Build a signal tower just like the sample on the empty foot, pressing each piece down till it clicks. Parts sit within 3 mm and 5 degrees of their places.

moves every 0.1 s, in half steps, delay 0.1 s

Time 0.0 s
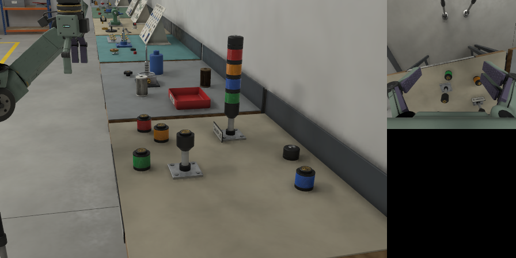C521 R421568543500600500499500600120e398551618

hold
B504497500
B513489500
B525480500
B535472500
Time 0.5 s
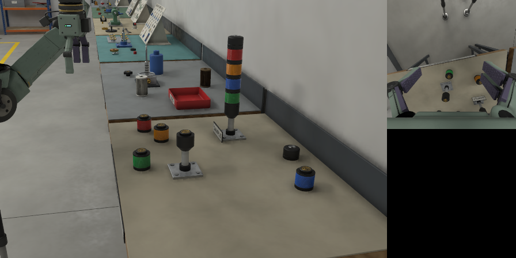C521 R424568540500600500499500600120e400551617

B542467500
B541467500
B535472500
B525479500
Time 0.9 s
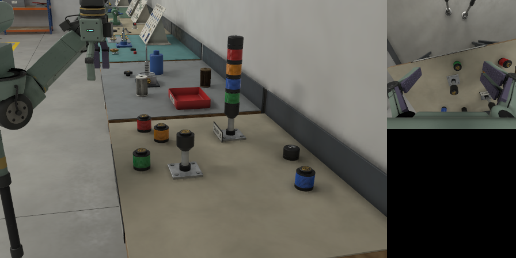C521 R441569526500600500499500600120e417551604

B513490500
hold
hold
hold
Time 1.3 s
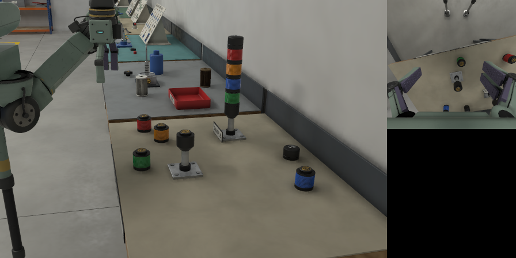C521 R446568523500600500499500600120e424551598

hold
hold
hold
R526506495501486506500
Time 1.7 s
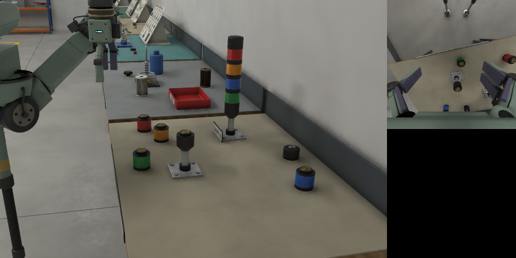C521 R446568523500600500499500600120e424551599

R553512490499470510497
R579518485498456516500
R592522481494446517495
R602524478492440517500e541512467
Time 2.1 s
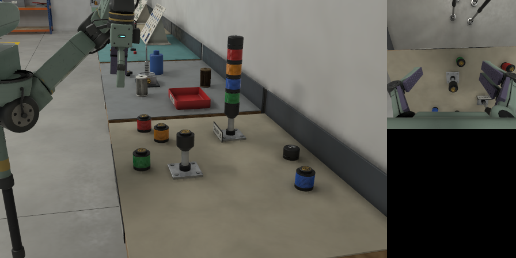C521 R458571521491600498475499597116e426550595

R604526480490440517497e551528468
R605526482488440517500
R605526484486438516500
R603524486483438512500
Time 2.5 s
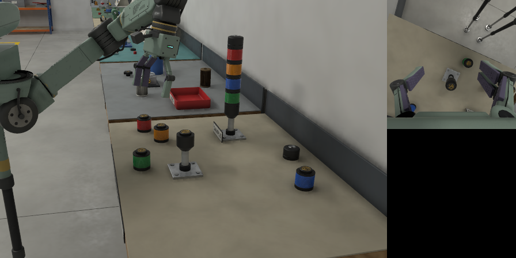C521 R480576516480597484436499577112e436554588

R606526490483438510496
R606526496481436510500
R609526502479434508496
R606524510476436505500
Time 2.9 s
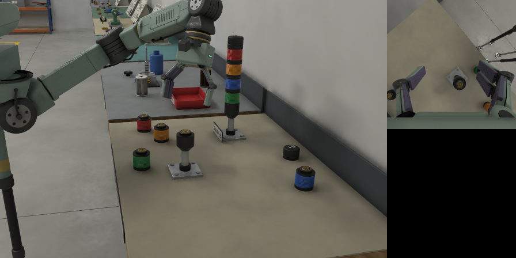C521 R502582515483592464408499540107e443560583

R606526516476434501500
R607526524476432499500e493526529
R606526530475432497495e490522533
R601524539475432493500
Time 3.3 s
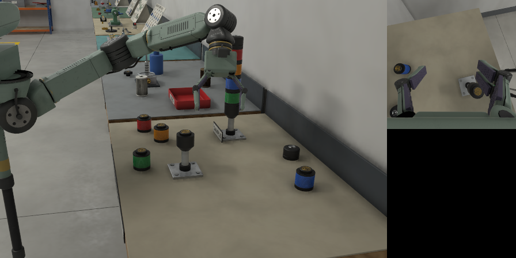C521 R525587518503584445400499493104e445566585

R598524547477434491496
R595524556477436489500
R592524562478436486500
R584522569482438484500
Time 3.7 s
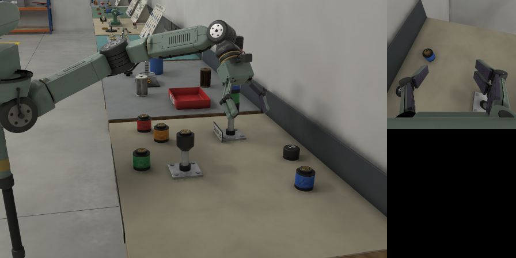C521 R545593528535573441414499449098e442571593

R581522573484438484496
R577526574486442481500
R579532576488440481497
R577540574490442479500
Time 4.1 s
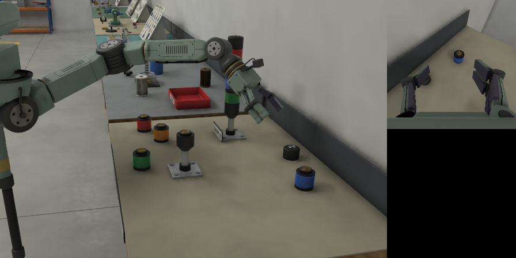C521 R562599543565562456444500417093e438572599

R572544570492444479500e504478483
R564556563494450481500e514500482
R552562550496460484500e522522485
R534562530499474490500e521528490
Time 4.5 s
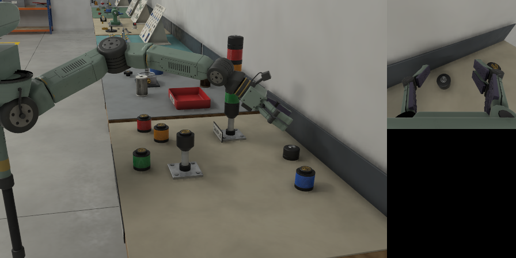C521 R577609557584550482479500402092e439570597

R516548514499486494497e511520495
R504526504
hold
R500500500
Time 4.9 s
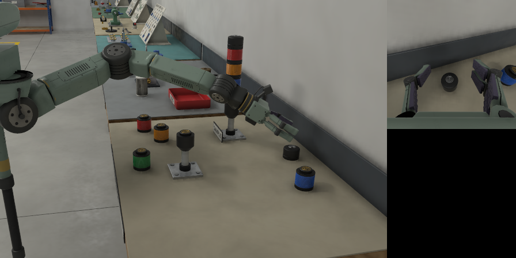C521 R580617560588547489488500401089e442575595

hold
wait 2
R504520504500500500496
R511540505500500500491
R513560505
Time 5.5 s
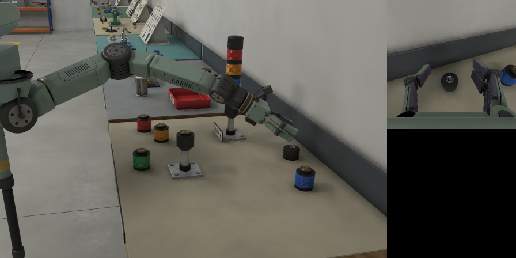C521 R581619561588547489488500401088e442576595

R510564503
R506556501
R502542502500500500460
R500524502500500498460
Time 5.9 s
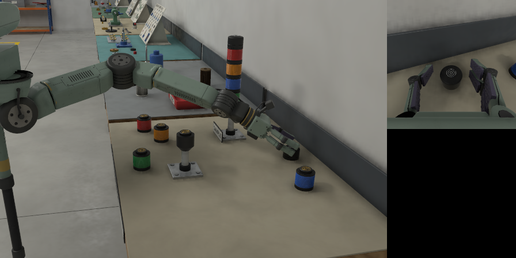C521 R583631561587547489488500401080e445584595

R500514502500500500460
R500504500500500500460
R500500498500500500460
R500500500500500500460
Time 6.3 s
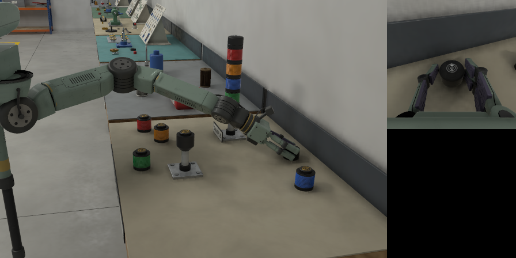C521 R583635561588547489488500401053e445587595

R500500500500500500490
R500500500500500500490
R500500500500500500490
hold
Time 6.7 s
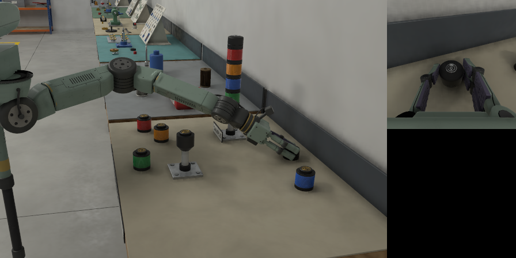C521 R583635561588547489488500401050e445587595

hold
hold
Re499532510
Re498556516
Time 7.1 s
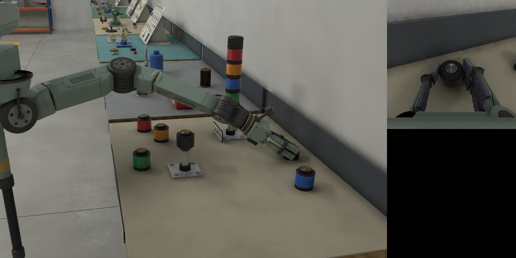C521 R583635561588547489488500401049e445587595

R500502502e494566517
Re497568510
hold
R502500500
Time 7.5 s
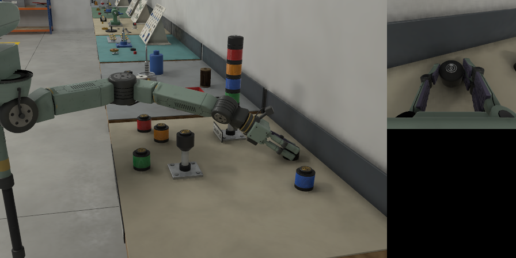C521 R583635561587547489488500401049e444599598

hold
R500498500
R492476503
R483450508
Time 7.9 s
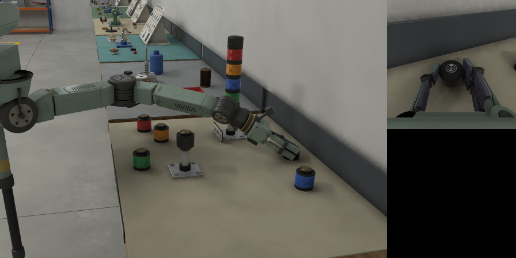C521 R583635561588547489488500401049e444601598

R458434517
R433434528
R415448536
R406460539
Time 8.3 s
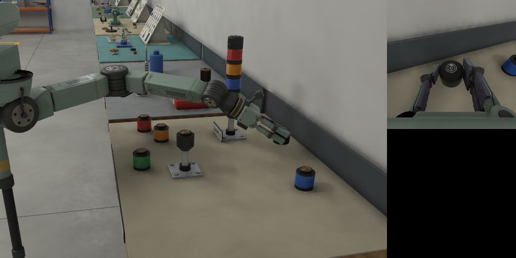C521 R572621566588547490488500401049e437594606

R402472541
R400480542
R398486542
R398490542500502500500
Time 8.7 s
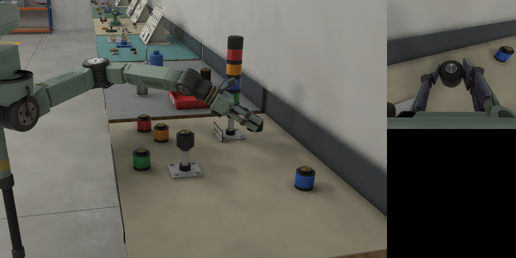C521 R552616575588547489488500401049e419591620

R396494544
R396496544
R396498544
R396500544498502502500
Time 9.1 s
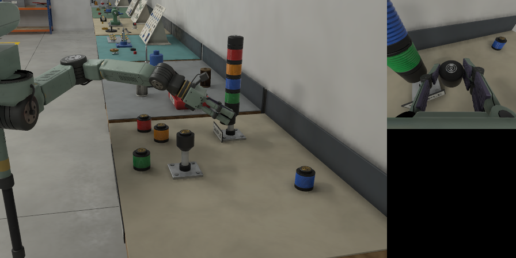C521 R529614584588546489487501401049e397591629

R398502542
R396502544e400620509
R398504542e430718490
R399508546
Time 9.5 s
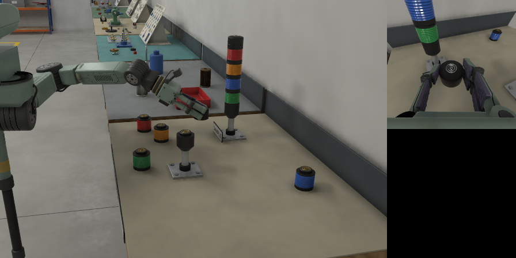C521 R508614593588547488487500401049e374599633

R396502544
R392506542
R398504542
R404504541
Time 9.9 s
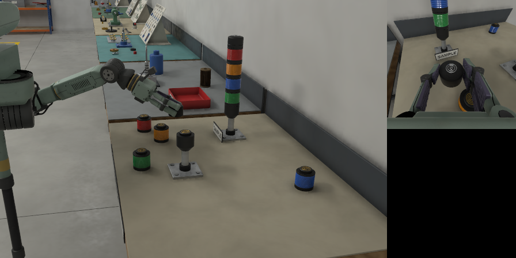C521 R486615603588547488487500401049e354622628

R421502533500502500500
R444502524e454528471
R471502513e482522484
R491500505e497510494
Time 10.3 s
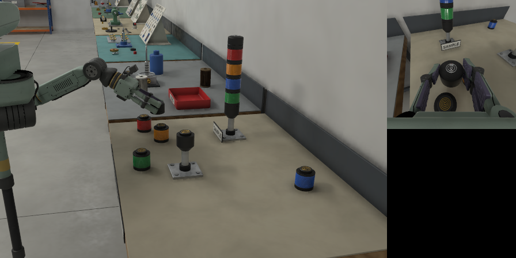C521 R471615609588546488486500401049e337628621

hold
R500500500
hold
Re514520498
Re528546495
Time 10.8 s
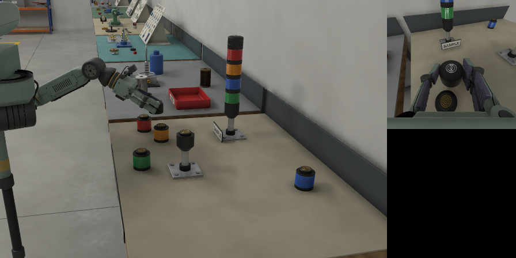C521 R470615609588547488486500401049e337629620

Re537558492
Re539556490
Re541554487
R491500505e522540485
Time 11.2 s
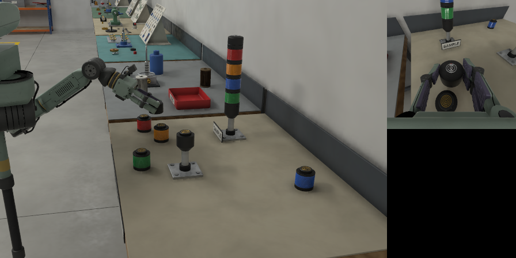C521 R470615609588547487486500401049e344640618

R475500509e496524484
R457500515e481524478
R450502518e487536471
R458508517e497540470
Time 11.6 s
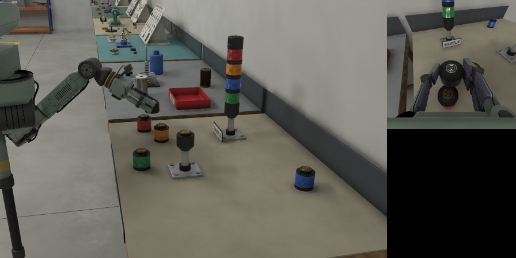C521 R465615611588547488486500401049e344647614

R473516511e505538473
R489520505e506528481
R496518502e503518488
R500516502e505514489
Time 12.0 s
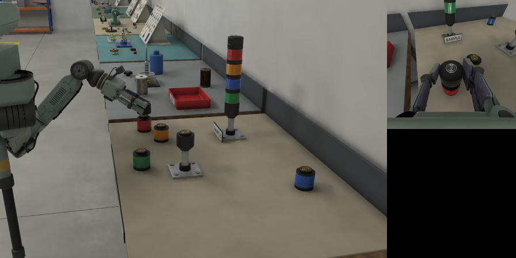C521 R459618614588546488486500401049e344655608

R500516500e511520487
R502520500500500502500e513522486
R504520500500500504500
R504520500500500504500
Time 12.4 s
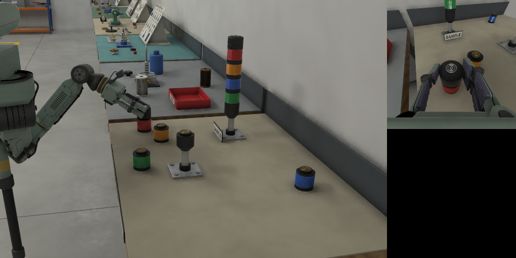C521 R459622614587547488486500401049e346659606

R506526499501500506500
R508528499
hold
hold
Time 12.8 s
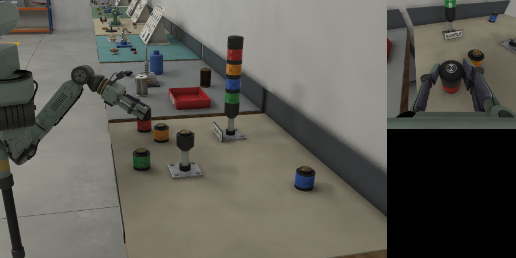C521 R459622614588547488486500401049e346660605

R506486495498506504500
R505444491498512502500
R509410475500522498500
R515408456500532498500
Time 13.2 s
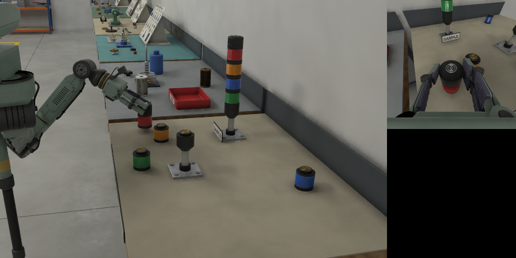C521 R460615613586548483480500402049e347655610

R528432443500536498500
R535456436500538498500
R536474427500540498500
R536486425500540498500
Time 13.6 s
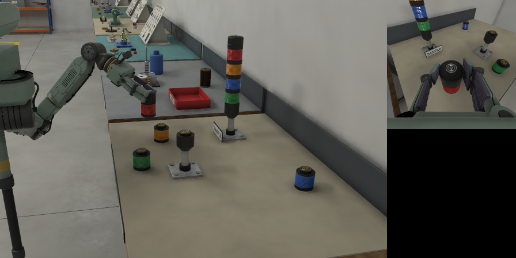C521 R466602600578548461455500411049e356642621

R538498423500538498500
R536506425498536498500
R529508440498528500500
R521508457500520500500
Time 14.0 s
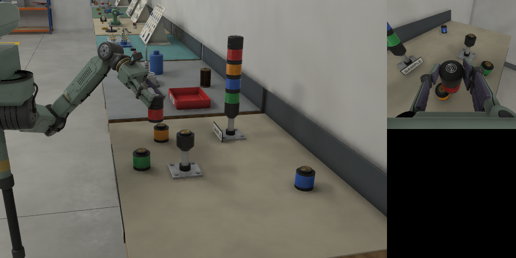C521 R473602584565547440433500426049e370639624

R510504479500512500500
hold
hold
hold
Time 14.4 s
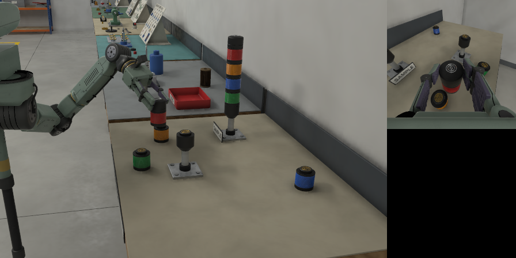C521 R475603580560547436427499431049e375639624

hold
Re483484506
Re460456517
Re444436522
Re440426521
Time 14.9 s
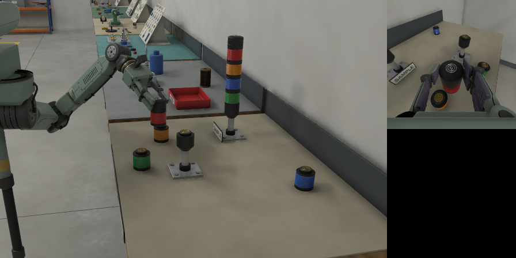C521 R475603580560547436427500431049e371634626

Re443422516
Re447420512
Re451416508
Re456412503
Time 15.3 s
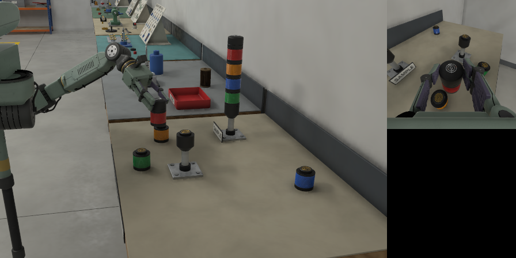C521 R475603580561547436427499431049e360618630

Re464414500
R500500500e469416495
Re473416491
Re477416489
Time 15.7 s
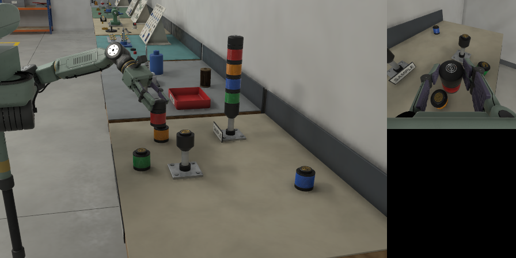C521 R475603580561547436428499431049e352600630

Re482426486
hold
hold
hold
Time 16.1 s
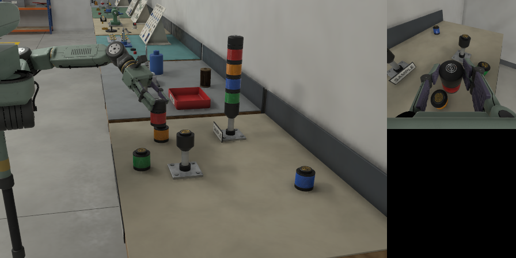C521 R475603580561547436428500431049e349585628

hold
R502500518
R504500536
R504502550
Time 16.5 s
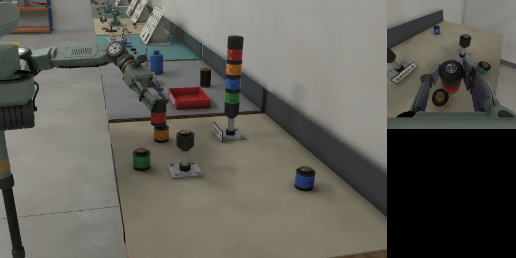C521 R476603583561547436428500431049e349586628

R504504550e500508502
R505510540
R502516522
R501518508
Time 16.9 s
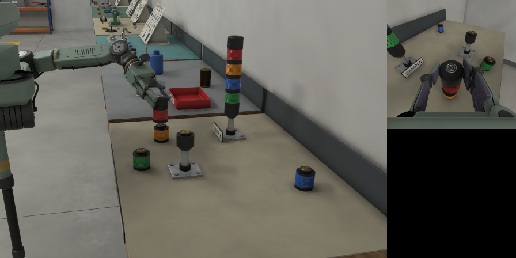C521 R476605592560547436427499431049e350588628

R500516502
R500516500
R500516500
R502518500502500500500
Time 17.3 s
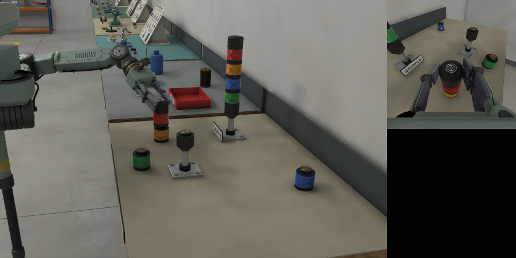C521 R477608592561547436428500431049e350591629

R502520498502500502500
R504522496504500504500
R506528495
hold
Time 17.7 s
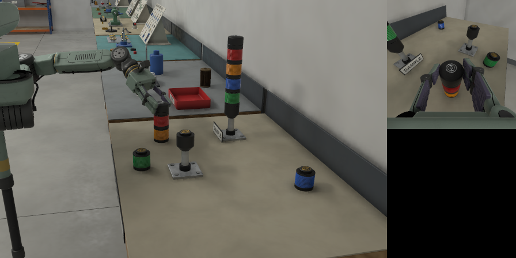C521 R477610592561548437428501431049e350591629

hold
hold
R515494486502500502500
R529464475500500500500
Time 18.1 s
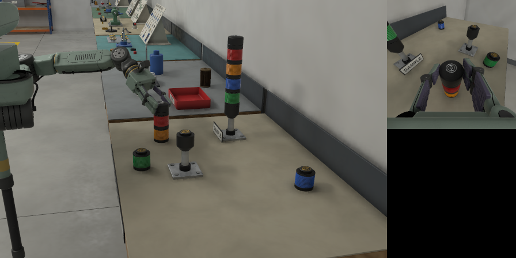C521 R477610592561548437428500431049e350591629

R553446452
R565450438e565446505
R578466427498498500500
R582476426
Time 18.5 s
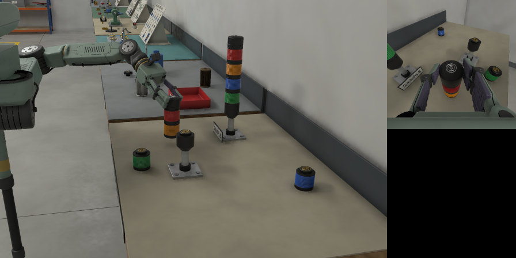C521 R489601581561548436428500431049e360584630

R580480426500498498500
R580482426
R582484422500498498500
R584486424
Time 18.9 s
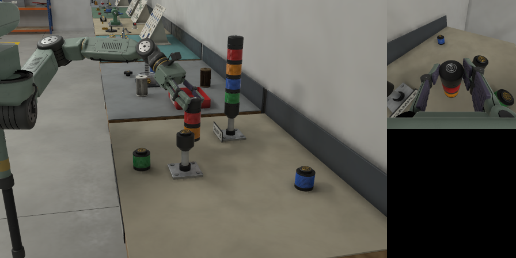C521 R506597565561547437428500431049e379575629

R582488426
R584488424500496500500
R582488426
R582490426e592486457
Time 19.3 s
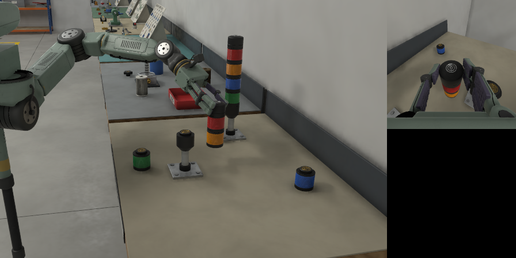C521 R523595548561548437429500430049e399567622

R582492426
R584492424
R582490426e586504444
R584490424500498498500e588512440
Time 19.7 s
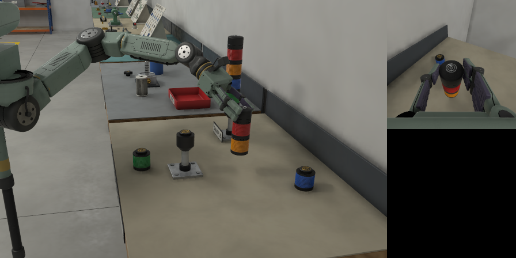C521 R541593532562548437429500430049e419565612

R584494424
R584492424500496498500
R582492426
R579492431
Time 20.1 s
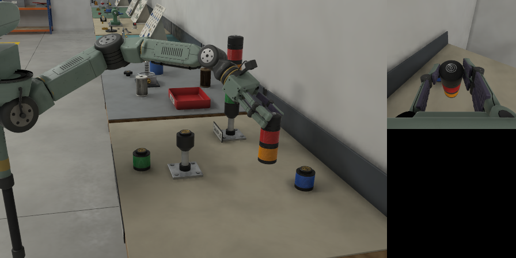C521 R558592516562547438429500429049e437567597

R564494444
R544496463
R522496483
hold
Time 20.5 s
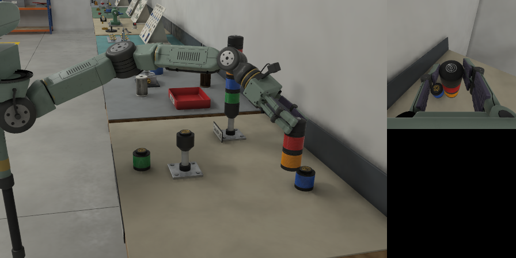C521 R570590504563547438430500429049e449570581

hold
hold
hold
hold
R517498512
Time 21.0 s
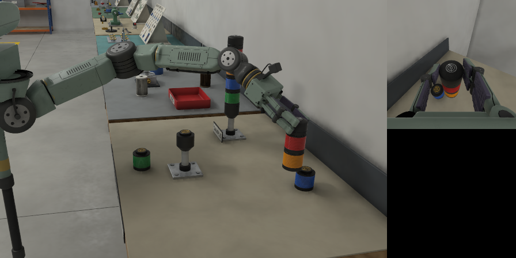C521 R570590505563547438430500429049e450570580

R535498526
R548502535
R550504537
R539510528
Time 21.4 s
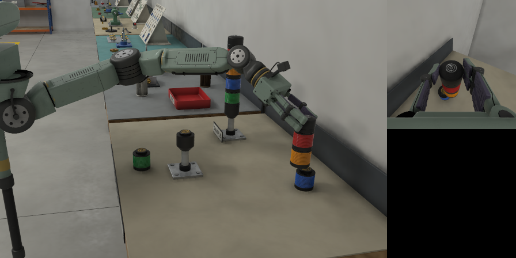C521 R578591510563547438430500429049e453575576

R522518518
R509518509
R502514504
R500512500
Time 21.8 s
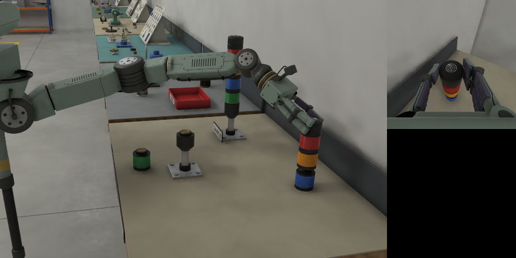C521 R582594513563547438430500429049e457580571

R500514500
R500512500
R500510500
hold
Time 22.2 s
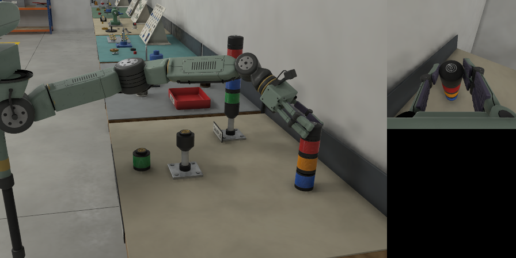C521 R582597513563547438430500429049e457581572

hold
hold
R500502500500500500520
hold
R500502500
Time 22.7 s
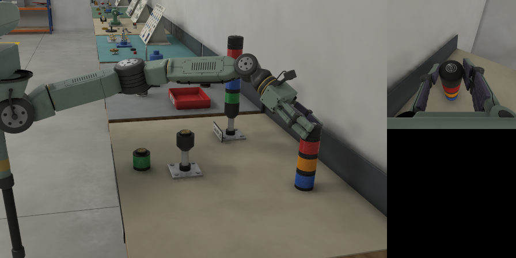C521 R582597513563547438430500429051e457581572

hold
hold
hold
R500510500
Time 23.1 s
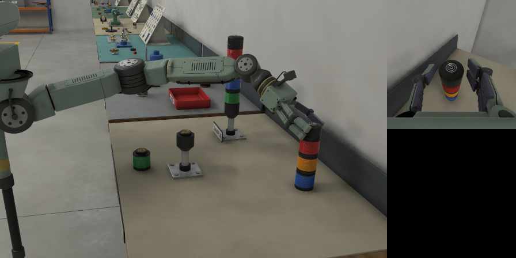C521 R582597513563547438430500428070e456581573

R502528498
R504552498
R504572496498500500500
R504580496498500498500
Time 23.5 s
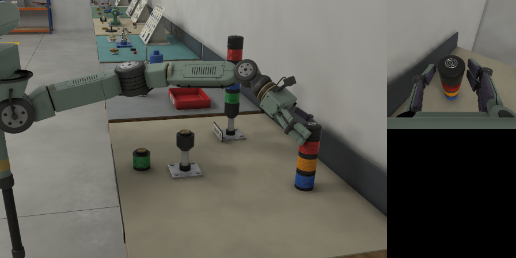C521 R583603513563547438430500428070e457584573

R504578496
R504564498
R502548498
R500532498500500500460
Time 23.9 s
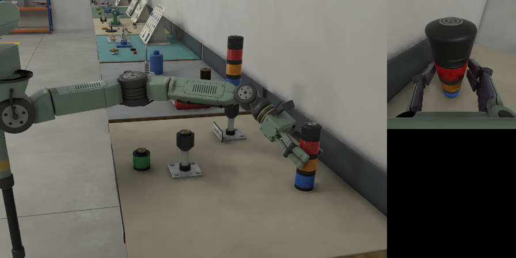C521 R583619512564546438430500428070e457593575

R500516500500500500460
R500508500500500500460
R500502500500500500460
R500500500500500500460
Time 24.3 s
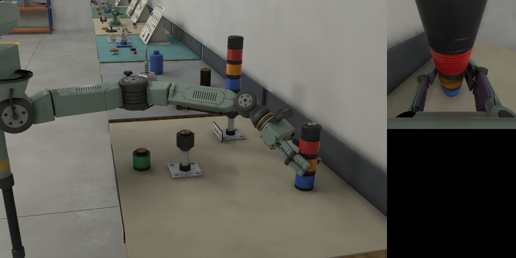C521 R583624512564546438430500428055e458596575

R500500500500500500490
R500500500500500500490
R500500500500500500490
hold
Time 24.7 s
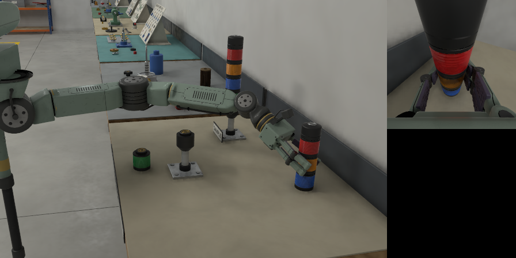C521 R583624512564546438430500429050e458596575

hold
R502506498
R504514498
R504522496500500502500
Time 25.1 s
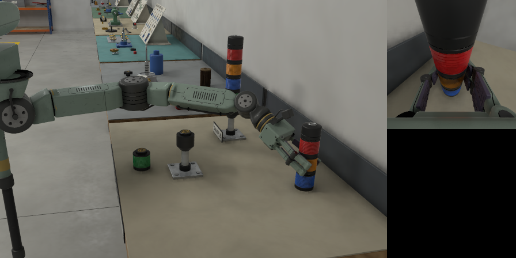C521 R584624512564545438430500428050e458596575

R506528495
R505528493502500502500
hold
hold
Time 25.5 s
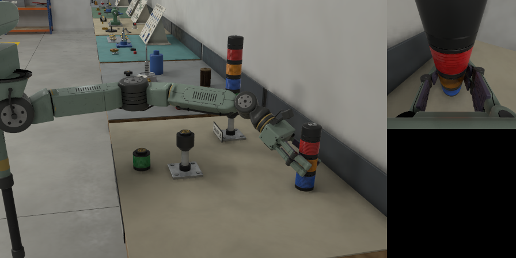C521 R584624512564546438430501428050e458597575

R491490493500506502500
R473456489500510500500
R443432476498516500500
R416432469500520500500e468452554
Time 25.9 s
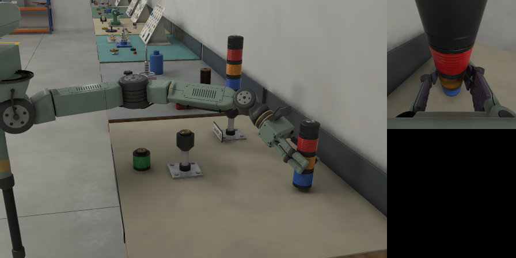C521 R580619510561546435427500432050e457595577

R405454462500524500500
R401470459500524500500
R396476455498524500500
R393480458498524500500
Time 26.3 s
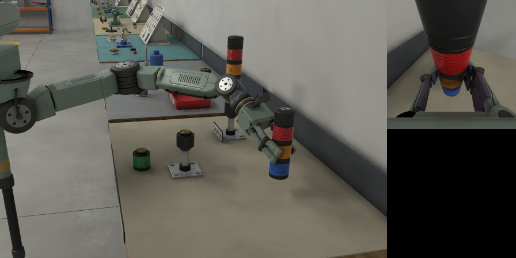C521 R560610502550545427417501444050e450587588

R393482464500524502500
R392484472500522502500
R388482485500520500500
R387484499500520500500
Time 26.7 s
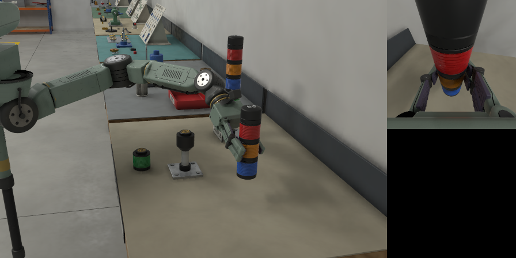C521 R537607495539546420410500457050e443584598

R391482514500518502500e446494552
R394482528498514502500e438496555
R398482544498512500500e428498558
R405484553500510500500e424508557
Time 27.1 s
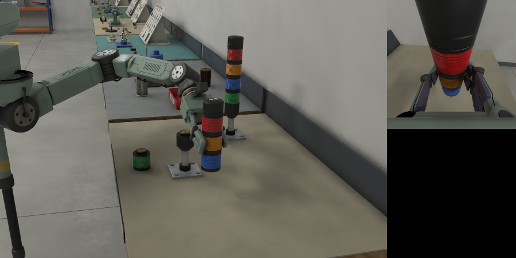C521 R514603499530545416406500467050e431582610

R411484564e418514556
R414484572500504502500e410518555
R418488576498506502500e409524549
R420494574
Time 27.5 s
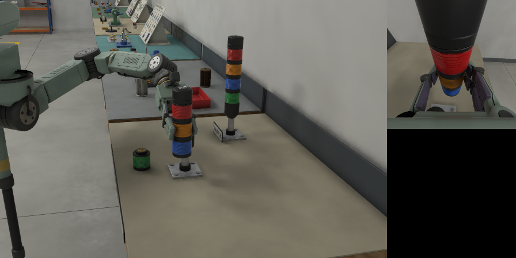C521 R495600513527546415405500470050e413583622

R422500575500504500500
R426508571500504500500
R446520552
R467526530
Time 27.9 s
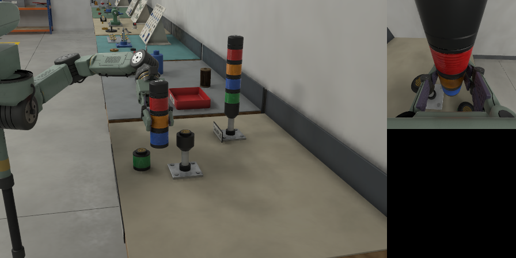C521 R480601529525545414404500472050e393590630

R485520514
hold
hold
R500498500
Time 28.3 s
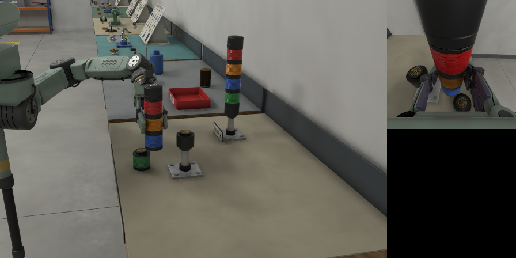C521 R477604531524545414404500473050e387594631

R496498502
R485498510
R472500517
R461500525
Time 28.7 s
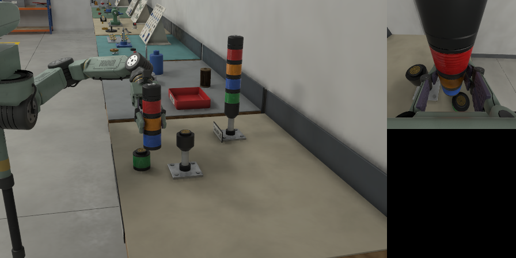C521 R475604532525545414404500472050e386594632

R457502527
R466510520
R481518510
R493518505
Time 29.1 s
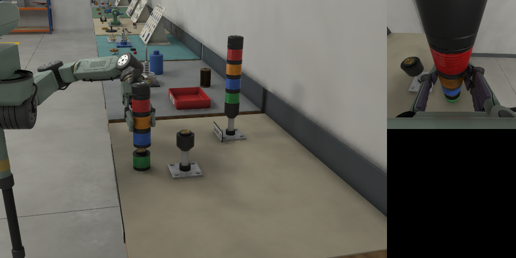C521 R467606537525545414404500472050e376598633

R498516502
R500514500e498502500
R500516498e496500500
R500518498
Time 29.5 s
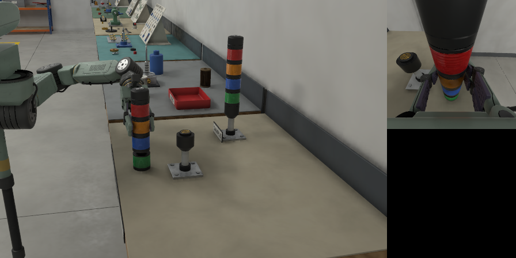C521 R467609537524545414404500473050e374600633

R500520498502500500500
R502520496
R503526494504500502500
hold
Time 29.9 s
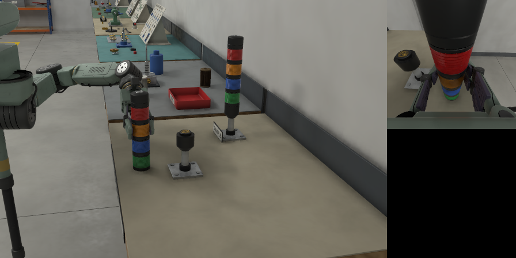C521 R467611537525545414404501472050e374601633

hold
R502486498500502502500
R504446502
R512406499
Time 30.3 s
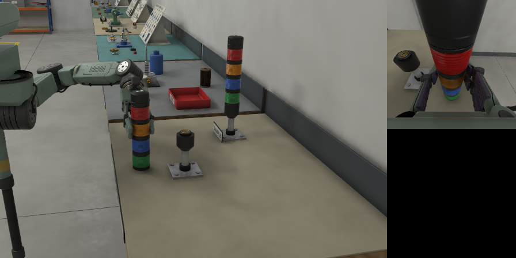C521 R467609537524546414404500473050e374600633

R518392496500500498500e534442494
R527394491498502498500e541440491
R537398490
R551412486498502500500
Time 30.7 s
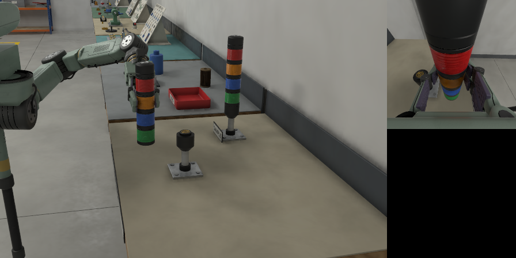C521 R471588536523546414403500474050e381588631

R562426483498502498500
R556456482500502498500
R545478485
R525492493
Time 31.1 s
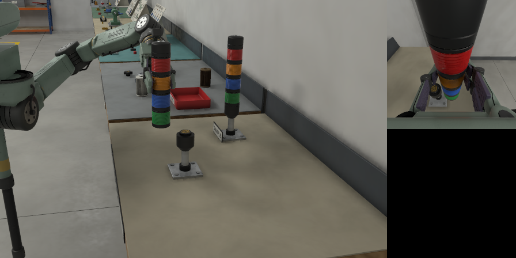C521 R483575532521546414403500476050e396579627

R510498499498500500500
hold
hold
hold
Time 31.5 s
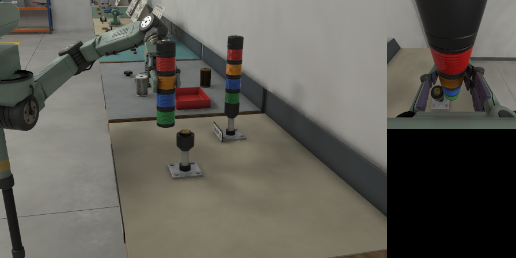C521 R486574532521545413403500476050e399579626

hold
R498500502
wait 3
R518498500
R540498501
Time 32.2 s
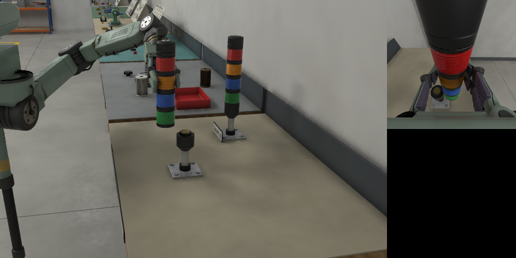C521 R485574532521545413403500476050e399579626

R555500504
R559502503e540494483
R545510503
R526518501
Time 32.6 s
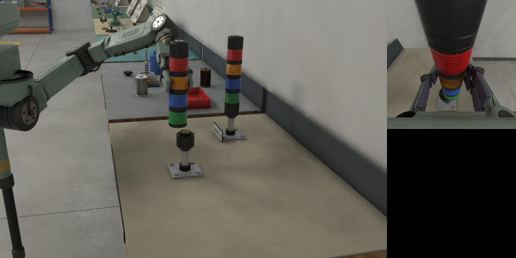C521 R496575532521545413403499477050e407579623

R512518501
R502514500
R498514500
R498514502
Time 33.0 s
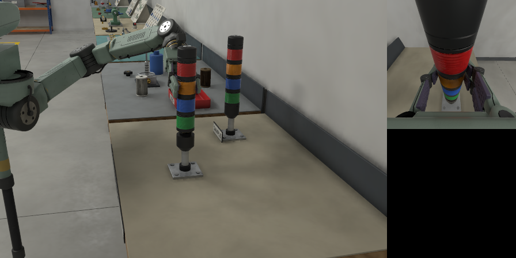C521 R499578532521545413403500476050e410580622

R500512500
R500510500
hold
hold
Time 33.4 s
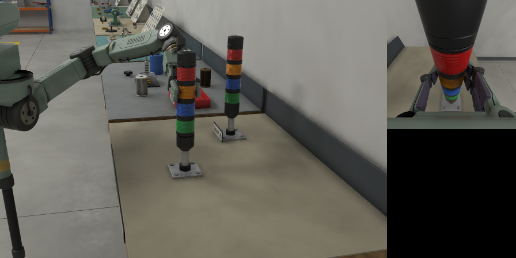C521 R499581532521545413403500476050e409582623

hold
R500502500500500500520
hold
hold
hold
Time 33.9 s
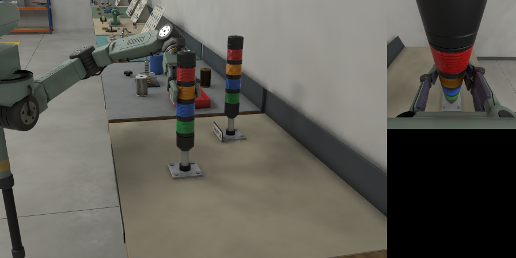C521 R499581532521545413403500476054e409582623

hold
hold
R500514500
R500542500
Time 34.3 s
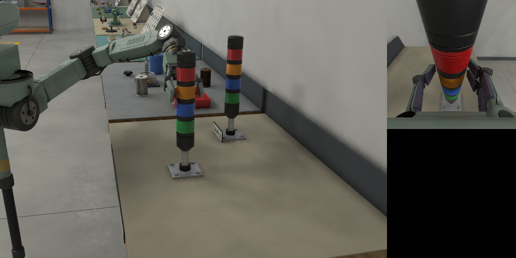C521 R499581532521545413403500476070e409582623

R500572500
R500592500
R500592500e491540509
R498570500e491528507
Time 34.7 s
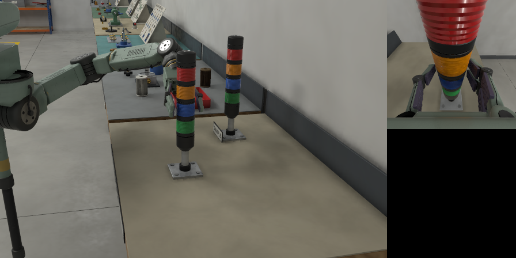C521 R499595532521545413403500476070e408590625

R498544500502500500460
R500522500502500500460
R500508502500500500460
R500502500500500500460
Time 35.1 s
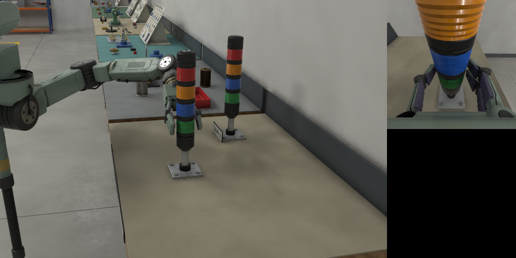C521 R499606532521545413403500476064e407594626

R500500500500500502460
R500500500500500502490
R500500500500500500490
R500500500500500500490
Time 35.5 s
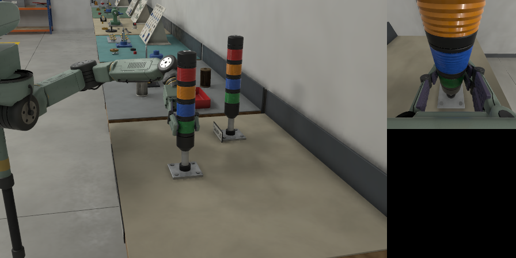C521 R499606532521545413403500476050e407595626

hold
hold
R500506498502500500500
R500514496
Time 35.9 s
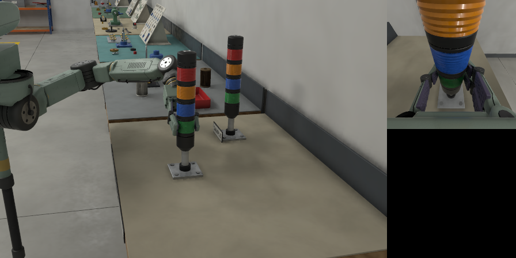C521 R499606532521545413403500476050e407595626

R501520494
R501526492502500502500
R501526492
R501526492
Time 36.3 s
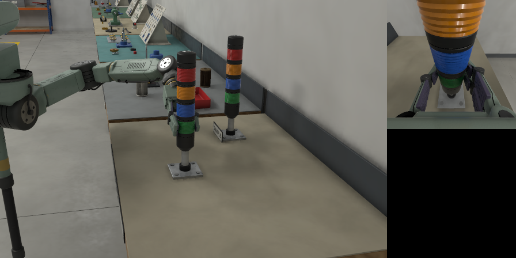C521 R499606532522545413403500476050e407595626

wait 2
R500512496
R498498500500502502500
R498496500
hold
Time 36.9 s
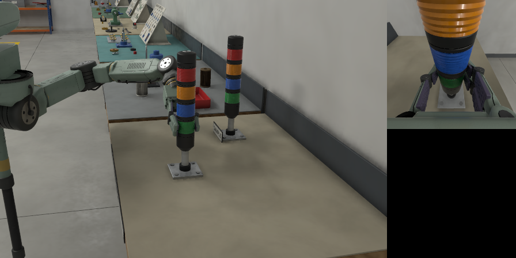C521 R499606532522545413403500476050e407595626

hold
R498498498
R498500498500500500520
hold
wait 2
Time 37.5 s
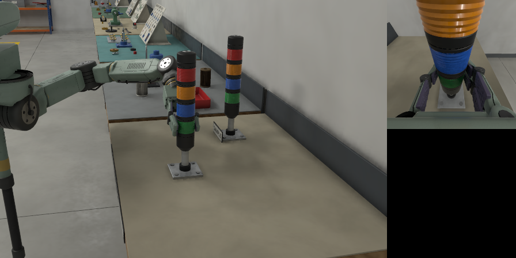C521 R499606532522545413403500476054e407595626

hold
hold
R500500504500500502506
R495496525
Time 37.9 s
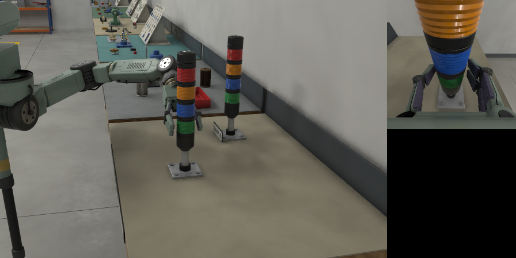C521 R499606532522545413403500476070e407595626

R489492548500500500513
R482488572
R478486587500500500517
R478486591e455504513
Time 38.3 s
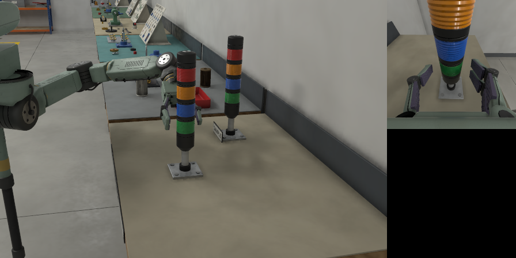C521 R497605542522545413403500476086e402596628

R479486585500502500508e463498508
R482490569
R487492548
R495494523
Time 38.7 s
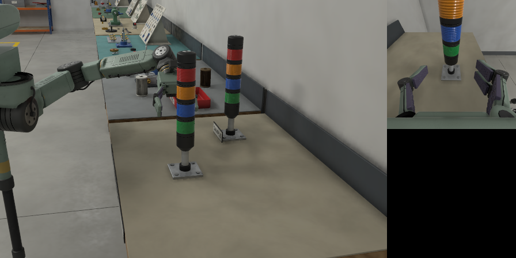C521 R492602559521545413403500476100e394597630

hold
hold
hold
R500500500
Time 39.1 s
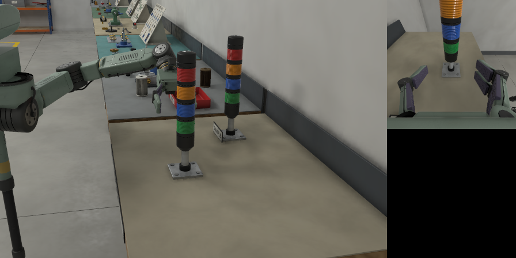C521 R492601562521545413403500476100e393597630

hold
hold
hold
hold
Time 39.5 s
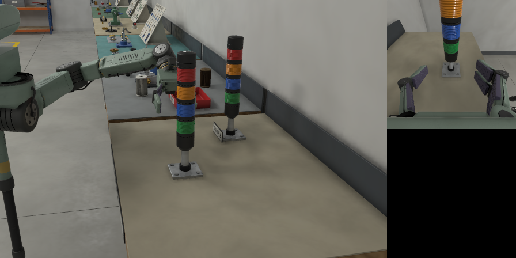C521 R492601562521545413403500476100e393597630

hold
hold
hold
hold
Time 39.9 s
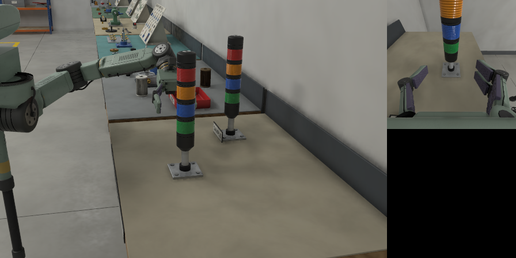C521 R492601562521545413403500476100e393597630

done
